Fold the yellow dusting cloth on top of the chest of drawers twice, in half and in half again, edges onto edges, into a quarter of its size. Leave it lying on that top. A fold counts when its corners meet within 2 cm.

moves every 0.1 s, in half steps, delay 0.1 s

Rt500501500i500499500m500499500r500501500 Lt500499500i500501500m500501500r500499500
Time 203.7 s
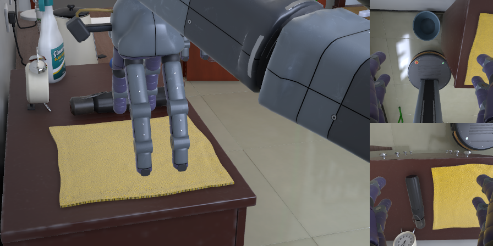C526 R502587540500600500527500404151t522413676i522587676m478587676r478413676e599483558 L489577407500600500473500596152t522588676i522412676m478412676r478588676e549538323

R501506498500492500500t500509500i500491500m500491500r500509500e500514511 L507506511500492500500t500491500i500509500m500509500r500491500e499494502
R502514494500480500500t500512500i500488500m500488500r500512500e501534526 L517518529500478500500t500488500i500512500m500512500r500488500e496484505
R505524493500468500500t500511500i500489500m500489500r500511500e500538530 L527528550500466500500t500489500i500511500m500511500r500489500e491488514
R505532493500458500500t500508499i500490499m500490499r500510499e496530522 L532534565500456500500t500492500i500511500m500511500r500489500
R506536489500452500500t500505500i500489500m500489500r500511500 L538540571500450500500t500495500i500511500m500511500r500489500
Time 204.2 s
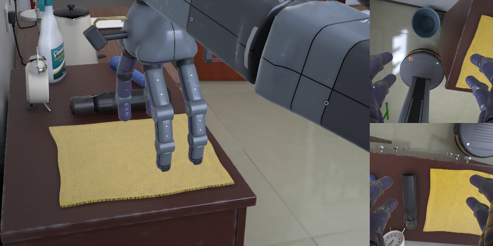C526 R502591539500600500544500410130t522425676i522574676m478574676r478426676e600488562 L494581414500600500455500589131t522575676i522425676m478425676r478575676e548536325

R505536487500450500500t500505500i500489500m500489500r500511500 L538542571500448500500t500495500i500511500m500511500r500489500
R505536485500450500500t500506500i500488500m500488500r500512500 L539542569502448501500t500494500i500511500m500511500r500489500
R506536489500452500500t500508500i500489500m500489500r500511500 L540540572502448501500t500493500i500511500m500511500r500489500
R506536489500452500500t500508500i500489500m500489500r500511500 L540540574500448500500t500492500i500511500m500511500r500489500
R506536489500452500500t500508500i500488500m500488500r500512500 L540542574500448500500t500492500i500512500m500512500r500488500
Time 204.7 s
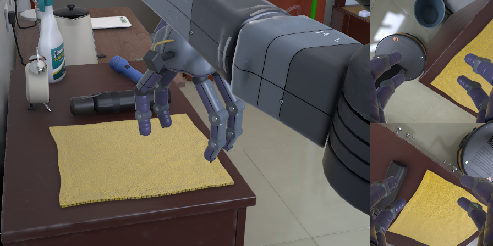C526 R504601536500600500580500440102t522436676i522557676m478557676r478443676e597494567 L504593434500600500418500557104t522565676i522442676m478442676r478558676e541540334

R504536489500452500500t500509500i500488500m500488500r500512500 L538542571502448501500t500491500i500512500m500512500r500488500
R504536489501452503500t500509500i500488500m500488500r500512500 L539542569502448501500t500491500i500512500m500512500r500488500
R506536489499452502500t500509500i500488500m500488500r500512500 L537544568502448501500t500491500i500512500m500512500r500488500
R505536493500452500500t500509500i500488500m500488500r500512500e485510507 L537546568503450499500t500491500i500512500m500512500r500488500
R504536495500452500500t500512500i500488500m500488500r500512500e481508506 L537550568503450499500t500489500i500512500m500512500r500488500
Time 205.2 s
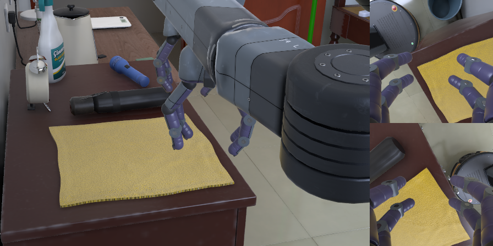C526 R505612533500600500599500487068t522451676i522538676m478538676r478462676e593499570 L516606455500600500400500506070t522550676i522461676m478461676r478539676e534547352

R502538494500450500500t500512500i500489500m500489500r500511500 L534554565500448500500t500488500i500512500m500512500r500488500
R502534494500454500500t500512500i500494500m500494500r500506500 L531556556500456500500t500488500i500506500m500506500r500494500
R503532497500458500500t500512500i500496500m500496500r500504500 L526556545502470501500t500488500i500505500m500505500r500495500
R501532496501470503500t500505500 L518552532502484501500i500501500m500501500r500499500
R501534496501486503500t500506498i500488497m500488497r500512497 L511546517502494501500t500494498i500512497m500512497r500488497
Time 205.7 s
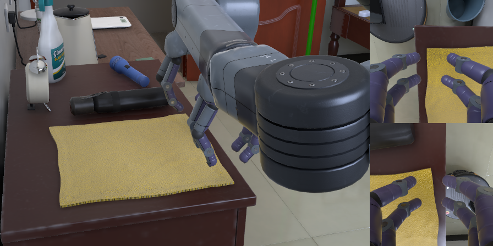C526 R505622532500600500596500527040t522468676i522528676m478528676r478472676e588503572 L523621470500600499404500472040t522532676i522472676m478472676r478528676e532554364

R503526499t500504500i500499500m500499500r500501500 L504530506t500496500i500501500m500501500r500499500
R500510500t500507499i500492498m500492498r500508498 L500512500t500493499i500509498m500509498r500492498
Rt500513497i500485495m500485495r500515495 Lt500487497i500514495m500514495r500486495
Rt500501500i500501500m500501500r500499500 Lt500499501i500496501m500496501r500504501
Ri500509502m500509502r500491502 Lt500503501r500508502
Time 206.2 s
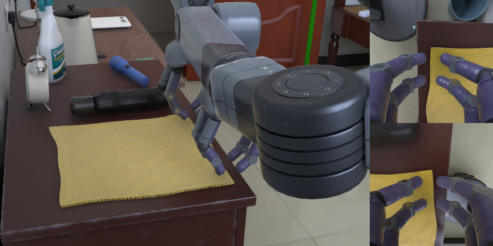C526 R506625531500600500596500529016t522479674i522514673m478514673r478486673e587504572 L524625471500600500404500472016t522521674i522485673m478485673r478515673e532556365

Lt500506502
R498502499 L500500500
R496504499t500499501 L498504499t500501500
R496506499 L495506496
R494508500499500497500 L493508495
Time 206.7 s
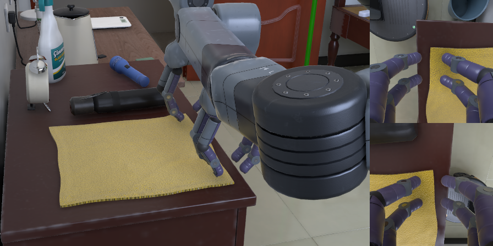C526 R505626531500600500596500529034t522473676i522526676m478526676r478473676e586504572 L523626471500600500404500472034t522526676i522474676m478474676r478526676e532556365

R494510500 L493508495
R494510500 L495510496
R496508499 L499510497
R500508500 L500508500
R502510501 L500508500
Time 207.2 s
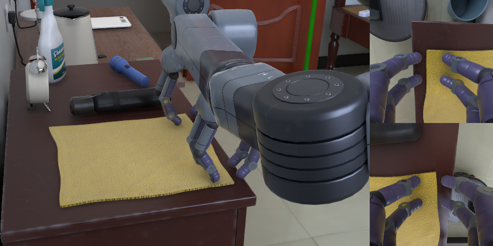C526 R504628531501600500596499529034t522473676i522527676m478527676r478473676e583506573 L522628470500600500404500472034t522526676i522474676m478474676r478526676e532557364

R500510500 L502510501
R500500500 L500498500
R502498501t500499500
hold
Rr500500501
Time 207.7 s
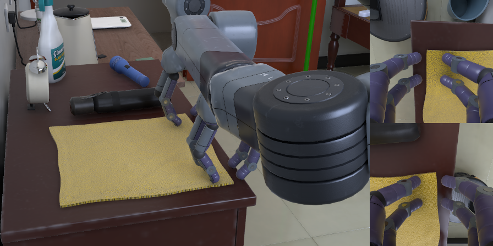C526 R504629531500600500596500529034t522473676i522527676m478527676r478474676e583506573 L522629470500600500404500472034t522526676i522473676m478474676r478526676e532557364

hold
hold
R500502500t500504500i500496500m500496500r500506500 L500500500500498500500t500496500i500505500m500505500r500496500
R501504498502500501500
Rt500505500i500496500m500496500r500506499 Lt500495500i500506500m500506500r500496500
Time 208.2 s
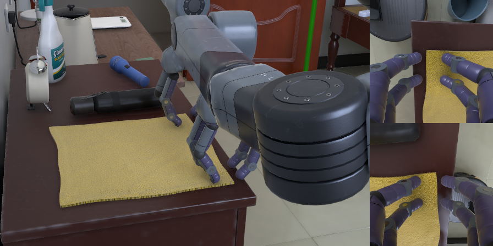C526 R504629531500600500596500529031t522475676i522525676m478525676r478476676e583506573 L522629470500600500404500471030t522525676i522475676m478475676r478525676e533557364

R502502501500500500500t500504500i500496500m500496500r500506500 L502502501t500495500i500506500m500506500r500496500
Rt500504500i500496500m500496500r500505500 Li500505500m500505500r500496500
Rt500504500i500496500m500496500r500505500 L500500500t500495500i500506500m500506500r500496500
Rt500504500i500496500m500496500r500505500 Lt500495500i500506500m500506500r500496500
Rt500504500i500496500m500496500r500505500 Li500506500m500506500r500496500
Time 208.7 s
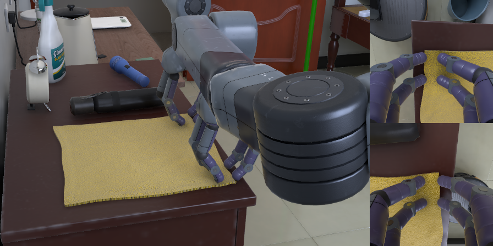C526 R504629531500600500596500529018t522482676i522519676m478519676r478483676e583506573 L522629470500600500404500471015t522518676i522484676m478484676r478519676e533557364

Rt500504500i500496500m500496500r500505500 Lt500495500i500506499m500506499r500496500
Rt500504500i500496500m500495500r500505500 Lt500495500i500506499m500506499r500496500
Rt500504500i500495500m500495500r500505500 Lt500495500i500506500m500506500r500496501
Rt500504500i500495500m500495500r500505500 Lt500496499r500495500
Rt500504500i500495500m500495500r500505500 Lt500499499i500502499m500506500r500494500
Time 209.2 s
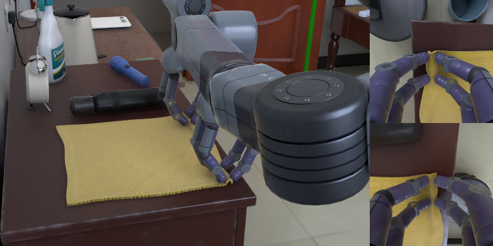C526 R504629531500600500596500528006t522488675i522513676m478513676r478489676e583506573 L522629470500600500404500471008t522514677i522487678m478490677r478516677e533557364

Rt500504500i500495500m500495500r500505500 Lm500508499r500492499
Rt500504501i500495500m500494500r500506500 L500502500498500499500r500492499
R500502500t500505500i500494499m500493499r500502499 L500500500t500494498i500511496m500510495r500490496
R498492499t500504500i500492499m500492499 L498492499t500485494i500524490m500523488r500478489
R494480498t500504499i500495498m500494498r500505498 L492478497500500500500t500476489i500535482m500532480r500468481
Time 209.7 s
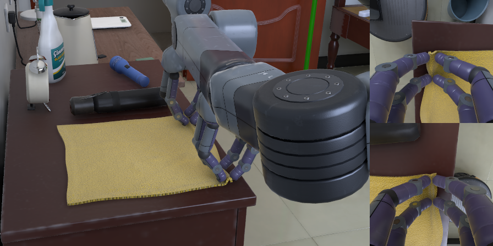C526 R504628531500600500596500528002t522491677i522512678m478511678r478491677e583506573 L522628470500600500404500471007t522514676i522489677m478493677r478512677e532557365

R485460495t500513494i500482492m500483492r500519492 L483456494t500474487i500536479m500535478r500465479
R477446492t500522489i500470484m500471484r500532484 L477446492i500533480m500535478r500465479
R483462494t500527485i500462477m500463477r500539477 L486464493r500469481
R494488498t500527485
Lm500532480
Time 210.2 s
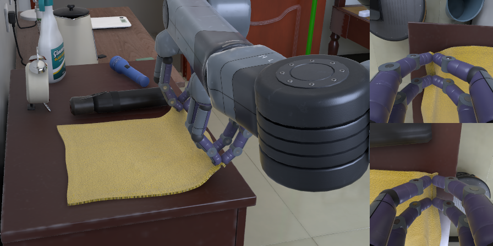C526 R500619530500600500596500529000t522492677i522510677m478509677r478492677e585505573 L518619468500600500404500471000t522510675i522493676m478496675r478509675e532553364

hold
hold
hold
hold
hold
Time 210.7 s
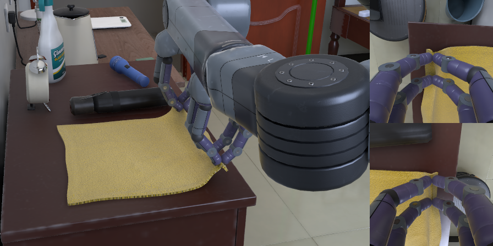C526 R500619530500600500596500529000t522493677i522510677m478509677r478492677e584505573 L518619469500600500404500471000t522510675i522493676m478496675r478509675e532553364

hold
hold
L500498500
hold
hold
hold
hold
hold
hold
hold
hold
hold
hold
hold
hold
hold
hold
hold
hold
hold
hold
Rt500525486
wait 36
R485474495499500504500 L485476495501500504500
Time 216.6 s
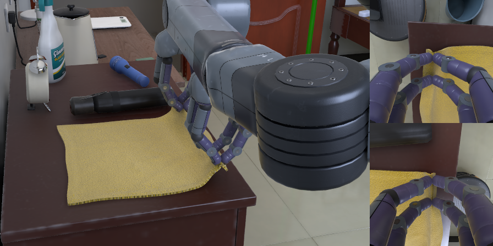C526 R500619530500600500596500529000t522493676i522510677m478509677r478492677e584505573 L518619469500600500404500471000t522510675i522493676m478496675r478509675e532553364

R467448490497500509500 L466450488501500509500
R450434484497500516500 L449434482502500513500
R439436480496500518500 L438434476502500518500
R425444478495500521500 L425444473501498520500
R415458476492500523500 L416460472501498522500
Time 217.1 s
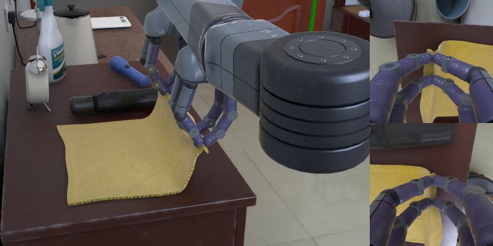C526 R490606527490599497595510528000t522493676i522510677m478509677r478492677e586505573 L508606465490600501405491471000t522510675i522493675m478496675r478509675e532545360

R413482475491500524500 L411480470502498524500
R414504474492500527500e464540511 L411500470501500526500
R418530475493500525500 L415528470502500524500
R423548477494500523500 L423550472503498522500
R433560480 L432560478502498513500
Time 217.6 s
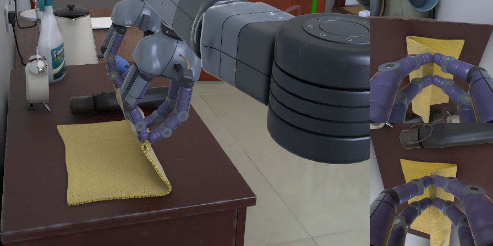C526 R464605519467594490590535527000t522493676i522510677m478509677r478491677e574518576 L481605456468595502410470469000t522510675i522493675m478496675r478509675e533542353

R442558484500500506500 L442558484
R456552486 L456552486
R467540490 L468542489
R485522495 L483522494
hold
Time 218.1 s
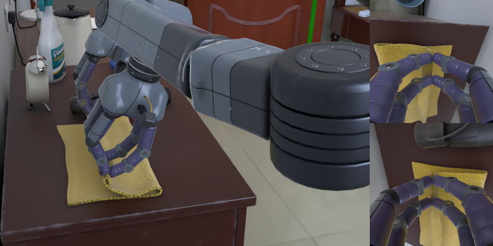C526 R450618516463592489588538526000t522493676i522510677m478509677r478491677e562531576 L468618452464593502411467469000t522510675i522493675m478496675r478509675e533547354

L503500499
hold
hold
hold
hold
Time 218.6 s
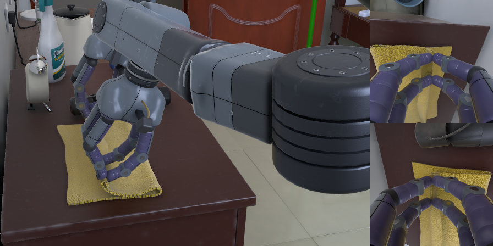C526 R450618515463592489588539526000t522493676i522510677m478509677r478491677e563530576 L468618452464593503411467469000t522510675i522493675m478496675r478509675e533547354

hold
R488508498 L487508500
R473516497 L475518498
R472522496 L475524498
R480522497 L481520500
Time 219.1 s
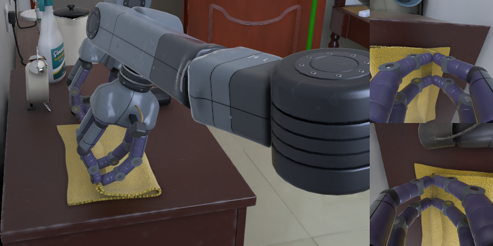C526 R447621515463592489588539526000t522493676i522510677m478509677r478491677e560534575 L465621452464593502411467468000t522510675i522493675m478496675r478509675e533548355

R492512497 L492510499
L498502499
hold
R500500500
hold
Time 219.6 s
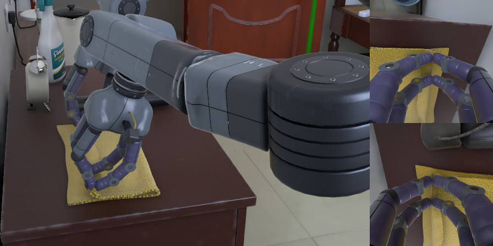C526 R445623515463592489588539526000t522493676i522510677m478509677r478491677e558537575 L463623452464593503411467469000t522510675i522493675m478496675r478509675e533549356

hold
hold
R491498497
R482498496
R486500497
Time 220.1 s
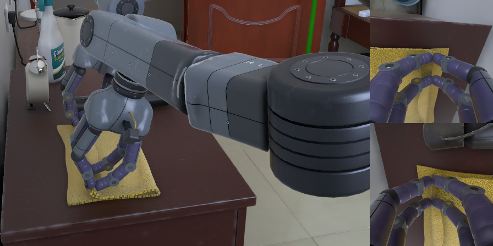C526 R443623514463592489588539526000t522493676i522510677m478509677r478491677e557539574 L463623452464593503411466468000t522510675i522493675m478496675r478509675e533549356

hold
hold
L503498499
hold
hold
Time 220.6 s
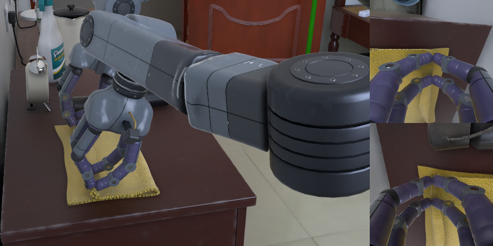C526 R443623514463592489588539526000t522493676i522510677m478509677r478491677e556539574 L463623452464593503411466469000t522510675i522493675m478496675r478509675e533549356

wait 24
Rt500524486m500464478 Lt500478488m500531480r500468481
Rt500514491i500475485m500476485r500525485 Lt500487493i500520488m500519488r500480489
Rt500493497i500500495m500501495r500500495 Lt500505498i500496497m500494497r500502497
Rt500479500i500517499m500518499r500481499 Lt500518500i500479500m500477500r500519500
Rt500478501i500521500m500521500r500478500 Lt500519501i500476501m500476502r500521502
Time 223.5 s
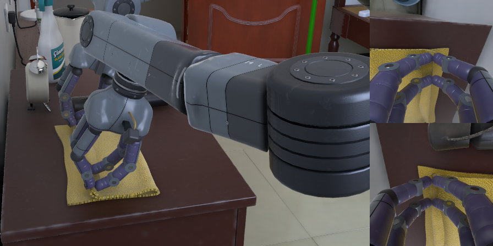C526 R442623514463592489588539526002t522489674i522510674m478511675r478491675e556539574 L463623452464593503411467468001t522513674i522492673m478493673r478510673e533549356

Rt500483502i500520502m500520502r500478502 Lt500515502
Rt500494500i500509500m500509500r500491500 Lt500505501i500491501m500491501r500508501
Ri500502500m500502500r500498500 Li500498500
Rt500501500i500499500m500499500
hold
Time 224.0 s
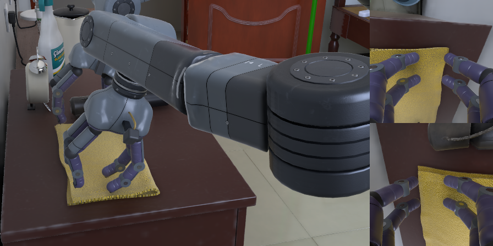C526 R442623514463592489588539526041t522470676i522530676m478530676r478470676e556539574 L463623452464593503411467468041t522530676i522470676m478471676r478529676e533549356

R500496500 L500498500
R500480500 L503482499
R502462501498502499500 L505462498
R504450499496514499500 L513438492
R507452498493530495500 L527422484501500498500
R509462499490542492500 L541422474500502494500
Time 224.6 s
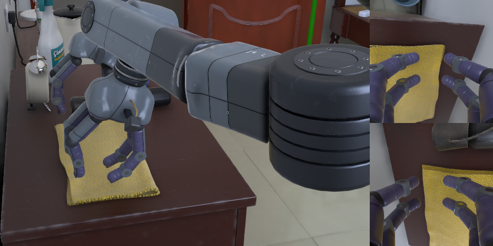C526 R443616514463592490590539522040t522470676i522529676m478530676r478470676e557537574 L464615451464593503411466468041t522530676i522470676m478471676r478530676e533546354

R508476501489548490500 L552432468498502489500
R511492504487548489500 L563448461496500486500
R514508509487548489500 L570460457499500485500
R513516511489550490500 L576470455499500485500
R510518508489550490500 L578476454497500484500
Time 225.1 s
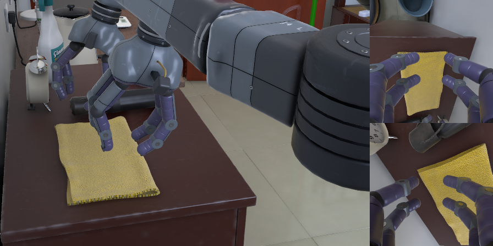C526 R446611516467594494593531477040t522470676i522529676m478530676r478470676e557537574 L479598442472596503408474469041t522530676i522470676m478471676r478530676e537539342

R507518509489548490500 L579484452497502484500
R505520510487548489500 L579490452497502484500
R504522512486550491500 L579494452497500484500
R505522510488550492500 L581496452497500484500
R505520510489548490500 L581498450497500484500
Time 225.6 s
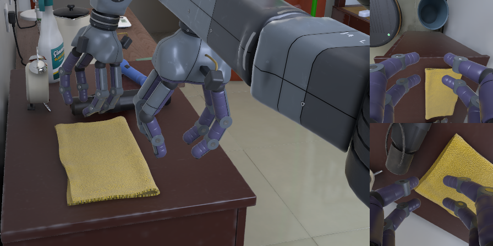C526 R448617519475597497573517434040t522470676i522529676m478530676r478470676e556539574 L501594430484599502406485470041t522530676i522470676m478471676r478530676e545539328

R502520511489548490500 L579500452499500485500
R500520511489544490500 L573502456499502485500
R501518509490540492500 L567502460498502487500
R499514508492532493500 L554502468498500489500
R498510506495524496500 L540502476499500491500
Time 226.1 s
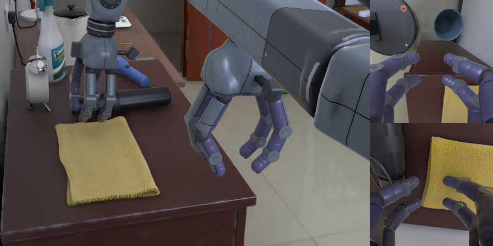C526 R449623522482598495536502407040t522470676i522529676m478530676r478470676e553543573 L523594416496600501404497472041t522530676i522470676m478471676r478530676e557541315

L521502488
R499502502500504500500
L500500500499500497500
hold
R501500496501500498500
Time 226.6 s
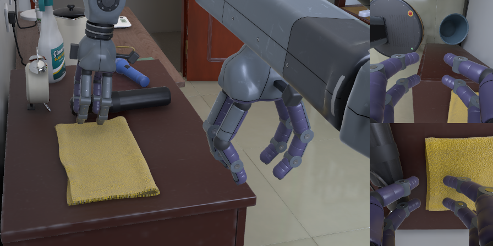C526 R449624522483598495528500404040t522470676i522529676m478530676r478470676e553543573 L527594414500600500404500472041t522530676i522470676m478471676r478530676e558542314

R507502481503500486500
R510504467506498477500
R506512466508498477500
R504516476506500483500
R504516489
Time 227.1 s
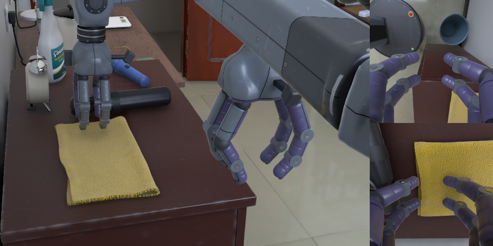C526 R450625517496600498529500404040t522470676i522529676m478530676r478470676e546552568 L527594414500600500404500472041t522530676i522470676m478471676r478530676e558542314

R501512496
hold
hold
R500502500501500498500
Rr500501500
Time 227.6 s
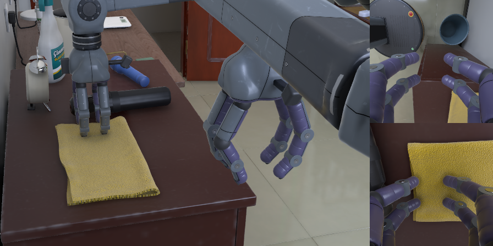C526 R451628516500600500529500404039t522470676i522529676m478530676r478470676e544555567 L527594414500600500404500472041t522530676i522470676m478471676r478530676e558542314

Rt501500500
Rt500504500i500497500m500496500r500504500
Rt500505500i500496500r500505500
R503504499t500505500i500496500m500496500r500505500
R503504499501500503500t500505500i500496500m500495500r500505500
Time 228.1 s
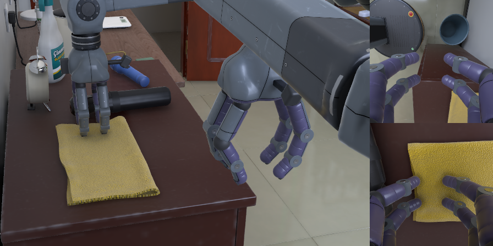C526 R451628516501600500529500404035t522473676i522527676m478527676r478473676e544555566 L527594414500600500404500472041t522530676i522470676m478471676r478530676e558542314

R500502500t500505500i500496500r500505500
R499502502500500500500t500505500i500496500m500496500r500505500
Rt500505500i500496500m500495500r500505500 L500500500
Rt500505500i500496500r500505500
R500502500t500505500i500496500m500495500r500505500
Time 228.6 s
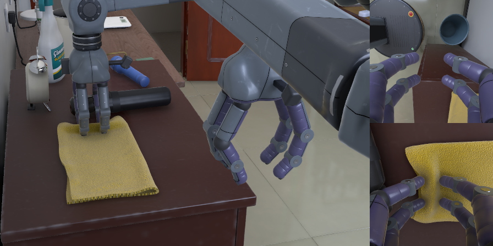C526 R451628516500600500529500404022t522481676i522522676m478522676r478480676e544555567 L527594414500600500404500472041t522530676i522470676m478471676r478530676e558542314

Rt500505500i500496500m500495500r500505500
Rt500505500i500496500m500495500r500505500
Rt500505500i500495500m500495500r500505500
Rt500505500i500495500m500494500r500505500
Rt500506500i500495500r500506500
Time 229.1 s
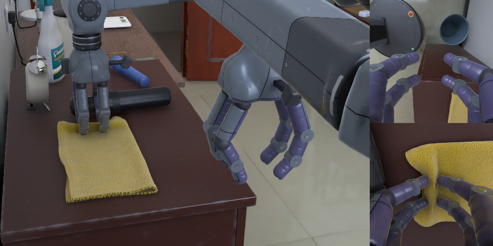C526 R451628515500600500529500404011t522488676i522518676m478518676r478485676e544555567 L527594414500600500404500472041t522530676i522470676m478471676r478530676e558542314

Rt500506499i500494499m500493499r500507499
Rt500507499i500493499m500497499r500508499
R500502500501500503500t500502499i500497499r500508499
R503494499506500513500t500507497i500490496m500490496r500510496
R506480494511502523500t500516492i500477490m500476490r500522489
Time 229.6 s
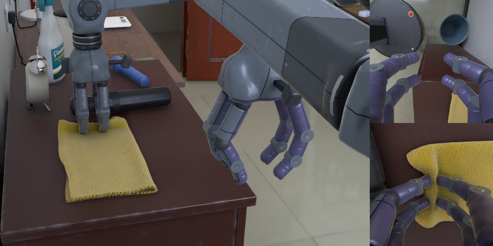C526 R451627515498600501529501404007t522491677i522518677m478517677r478489678e545553568 L527594414500600500404500472041t522530676i522470676m478471676r478530676e558542314

R509462480511502527500t500525487i500465482m500465482r500532480
R513450471510502525500t500526485i500463480m500464480r500534478
R510466478505500515500i500464481r500534479
hold
R497502501500500500500
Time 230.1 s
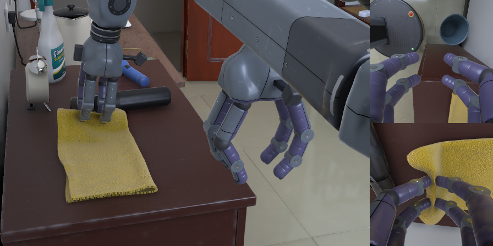C526 R453619511479597509526515405003t522493676i522515676m478513676r478491676e550547571 L528594414500600500404500472041t522530676i522470676m478471676r478530676e558542314

hold
hold
hold
hold
hold
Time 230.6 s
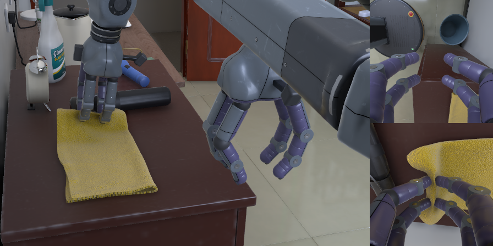C526 R452619511479597509526514405003t522493676i522515676m478513676r478491676e550547571 L527594414500600500404500472041t522530676i522470676m478471676r478530676e558542314

R500500500
hold
hold
hold
hold
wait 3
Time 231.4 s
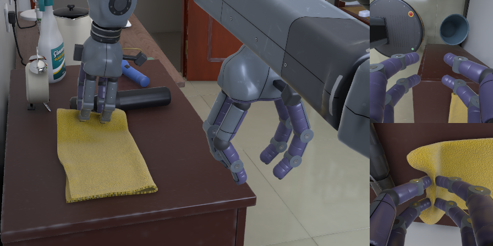C526 R452619511479597509526514405003t522493676i522515676m478513676r478491676e549547571 L527594414500600500404500472041t522530676i522470676m478471676r478530676e558542314

R505474485504502499500
R510450465509506499500
R516440442516510497500e449530469
R521446425520512497500e429548449
R523458411525514496500e413558429
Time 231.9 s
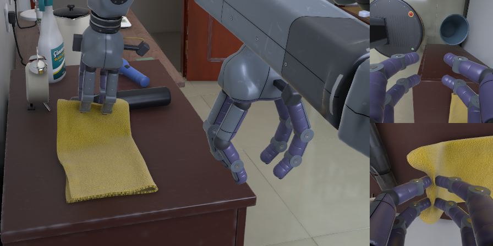C526 R455609503481597518521522405003t521492676i522515676m478512675r478491676e544551568 L527594414500600500404500472041t522530676i522470676m478471676r478530676e558542314

R527476408526514492500e409554417
R522494421524512494500e421528423
R518510436518510496500e440502441
R515516446514510496500e448472454
R518524445515508495500m500466482e447460451
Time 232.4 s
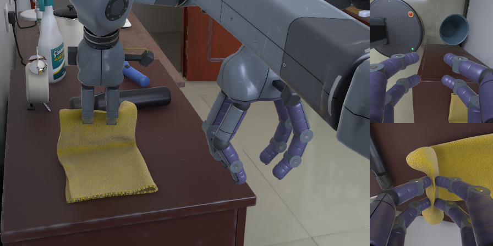C526 R461606483489592538512539409003t521492676i522514675m478512675r478491676e524560550 L527594414500600500404500472041t522530676i522470676m478471676r478530676e558542314

R519542435517504495500i500466482e444470436
R519556430517502495500e448482431
R518554438510500497500e460486439
R515544452503500499500e473484456
R512532466e482486468
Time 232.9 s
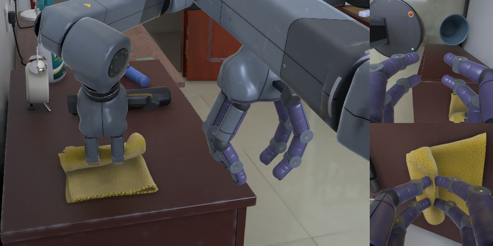C526 R466618467493586550511550414003t521492676i522514675m478511675r478491677e510553533 L527594414500600500404500472041t522530676i522470676m478471676r478530676e558542314

R508520477e488490479
R504508489e495496490
R501502496500500500500e499500497
Re500500500
hold
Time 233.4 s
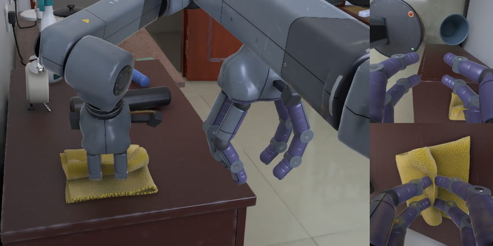C526 R467622462493587550511550414003t521492676i522514675m478511675r478491677e508551528 L527594414500600500404500472041t522530676i522470676m478471676r478530676e558541314

Rt501525486i500467483m500468483r500533480
R500498500t501512492i500480490m500482490r500519488e498492499
R500496500t501489498i500504499m500506499r500493497e497484501
Rt501476499i500519501m500522501r500477499
R502498501498500499500t501475500i500523502m500525502r500474500
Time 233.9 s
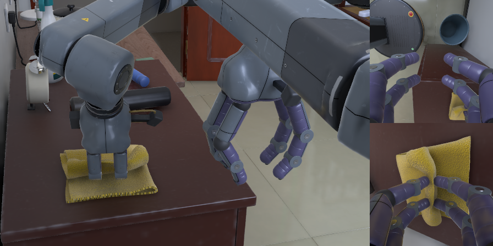C526 R467622462493587549511550414009t522486675i522514674m478513674r478487675e507549529 L527594414500600500404500472041t522530676i522470676m478471676r478530676e558542314

R503498499488496498500t500481500i500520501m500521501r500478501e510492520
R501500498477492494500t500494500i500508500m500508500r500491500
R501500496469492493500m500501500r500499500
R503500497467490492500i500499500
R503500497465490492500
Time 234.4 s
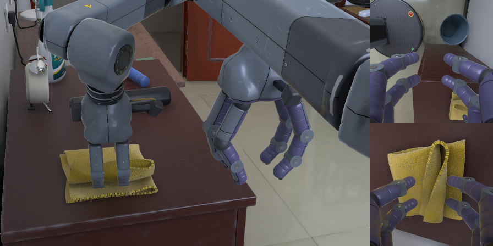C526 R468622461495594533518533407052t522465676i522536676m478535676r478464676e511548535 L527594414500600500404500472041t522530676i522470676m478471676r478530676e558541314

R501500496465490492500t500501500
R501500496465490492500
R503500491469490493500
R510500465478494496500
R520498439488498498500e484504479
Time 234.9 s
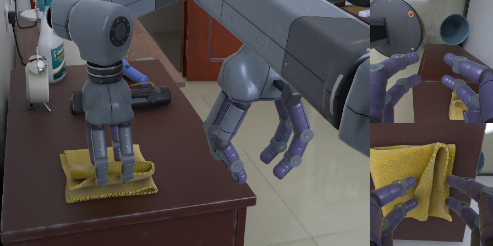C526 R469622456500600501528501404050t522465676i522535676m478535676r478465676e520549548 L527594415500600500404500472041t522530676i522470676m478471676r478530676e558541314

R526486427e470496464
R527470435e473494467
R534448470
R543434505
R552434527
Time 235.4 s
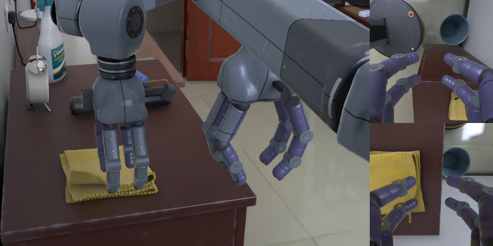C526 R477614444500600500529500404050t522466676i522535676m478535676r478465676e515548542 L527594414500600500404500472041t522530676i522470676m478471676r478530676e558542314

R557442535
R563450537
R567458539
R571466540
R573472539
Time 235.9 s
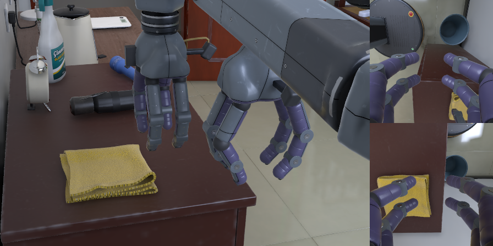C526 R493600454499600499529499404050t522466676i522535676m478535676r478465676e524543554 L527594414500600500404500472041t522530676i522470676m478471676r478530676e558542314

R570478536
R563484531
R551490524
R538494518
R520498509
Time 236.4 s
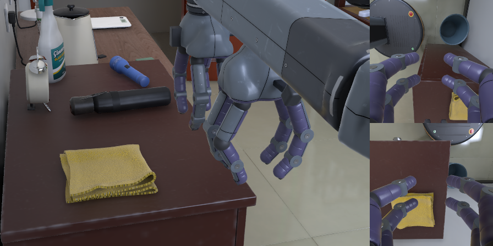C526 R511595462500600499529499404050t522466676i522535676m478535676r478465676e538541565 L527594414500600500404500472041t522530676i522470676m478471676r478530676e558542314

hold
hold
R498500499
R494500500
R469504497
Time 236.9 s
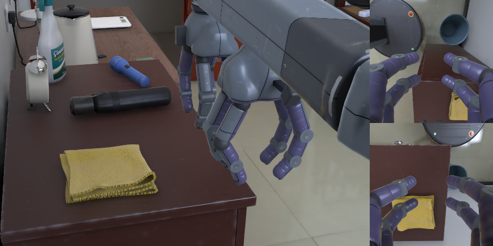C526 R511595463500600500529500404050t522466676i522535676m478535676r478465676e538541565 L527594414500600500404500472041t522530676i522470676m478471676r478530676e558542314

R441510494
R419516490e466498475
R406520490e465504473
R404522489e465508473
R408530491
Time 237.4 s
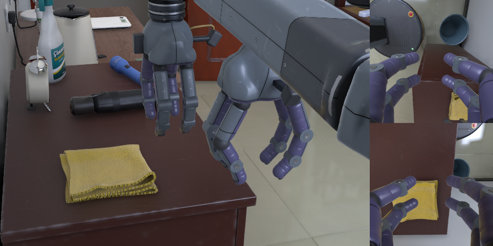C526 R490599460501600500529499404050t522466676i522535676m478535676r478465676e529542558 L527594414500600500404500472041t522530676i522470676m478471676r478530676e558542314

R408534491
R410540491501500503500
R414546491
R420552491
R434556494
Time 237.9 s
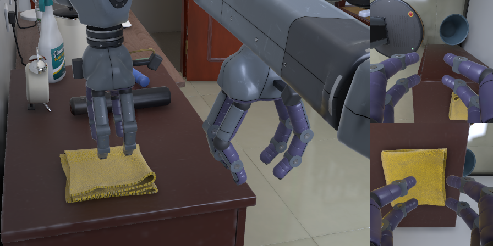C526 R468609458502600501529500404050t522466676i522535676m478535676r478465676e521545550 L527594414500600500404500472041t522530676i522470676m478471676r478530676e558542314

R451558495
R469556497
R485548499
R496536499
R500522500
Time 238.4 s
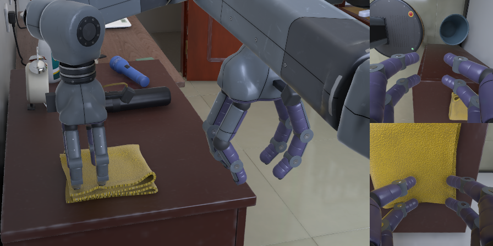C526 R458625457501600501529500404050t522466676i522535676m478535676r478465676e517551544 L527594414500600500404500472041t522530676i522470676m478471676r478530676e558542314

R500512500
R500508500
R500506500
hold
Rt500499501i500500501r500500501
hold
R502500501
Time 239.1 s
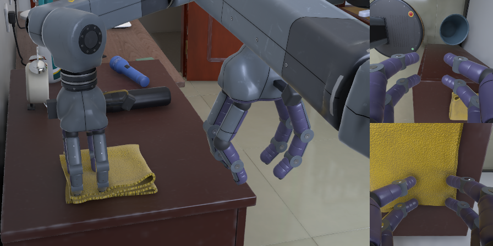C526 R458626457500600500529500404050t522466676i522534676m478534676r478465676e517551544 L527594414500600500404500472041t522530676i522470676m478471676r478530676e558542314

R504484501
R512464502i500501500m500501501e505482510
R533438503
R556420505
R575424510m500499500
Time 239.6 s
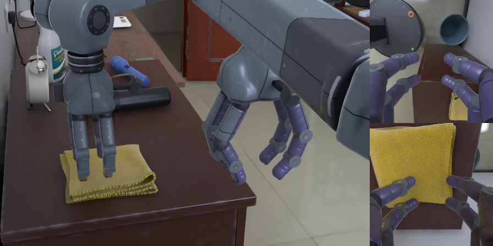C526 R464614458500600500529500404051t522465676i522535676m478535677r478465676e520547548 L527594414500600500404500472041t522530676i522470676m478471676r478530676e558542314

R586436509
R592448509
R596456511
R602464513
R602468511
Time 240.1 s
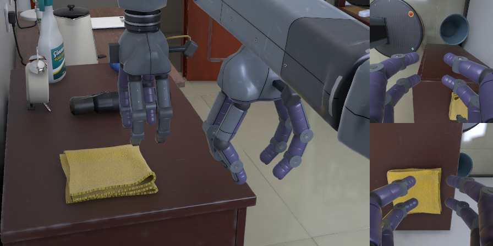C526 R487601460499600500529500404051t522465676i522535676m478535676r478465676e528543557 L527594414500600500404500472041t522530676i522470676m478471676r478530676e558542314

R597476509
R584482509
R569488508
R553492506
R529496502
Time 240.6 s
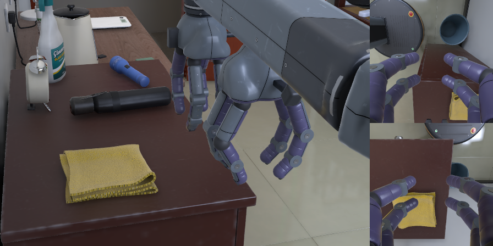C526 R509596463499600500529500404051t522465676i522535676m478535676r478465676e537541564 L527594414500600500404500472041t522530676i522470676m478471676r478530676e558542314

R508498501
R500500500
hold
hold
hold
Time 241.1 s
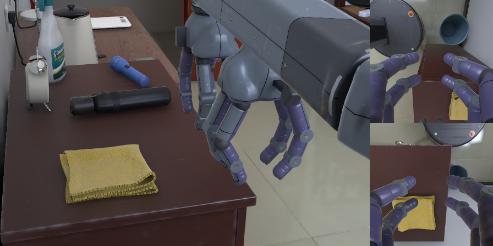C526 R512595463500600500529500404051t522465676i522535676m478535676r478465676e538541565 L527594414500600500404500472041t522530676i522470676m478471676r478530676e558542314

hold
hold
hold
hold
hold
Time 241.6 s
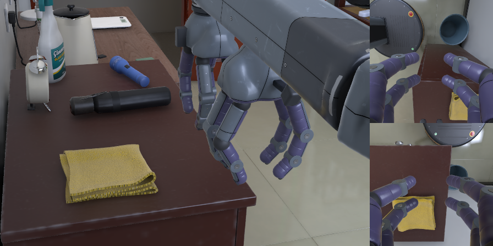C526 R512595463500600500529500404051t522465676i522535676m478535676r478465676e538541565 L527594414500600500404500472041t522530676i522470676m478471676r478530676e558542314

hold
hold
hold
hold
hold
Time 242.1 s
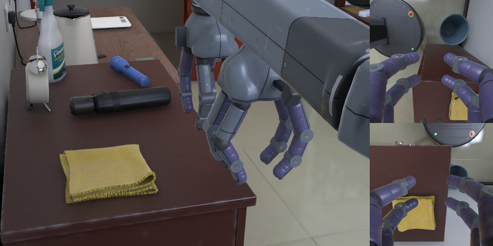C526 R512595463500600500529500404051t522465676i522535676m478535676r478465676e538541565 L527594414500600500404500472041t522530676i522470676m478471676r478530676e558542314

done
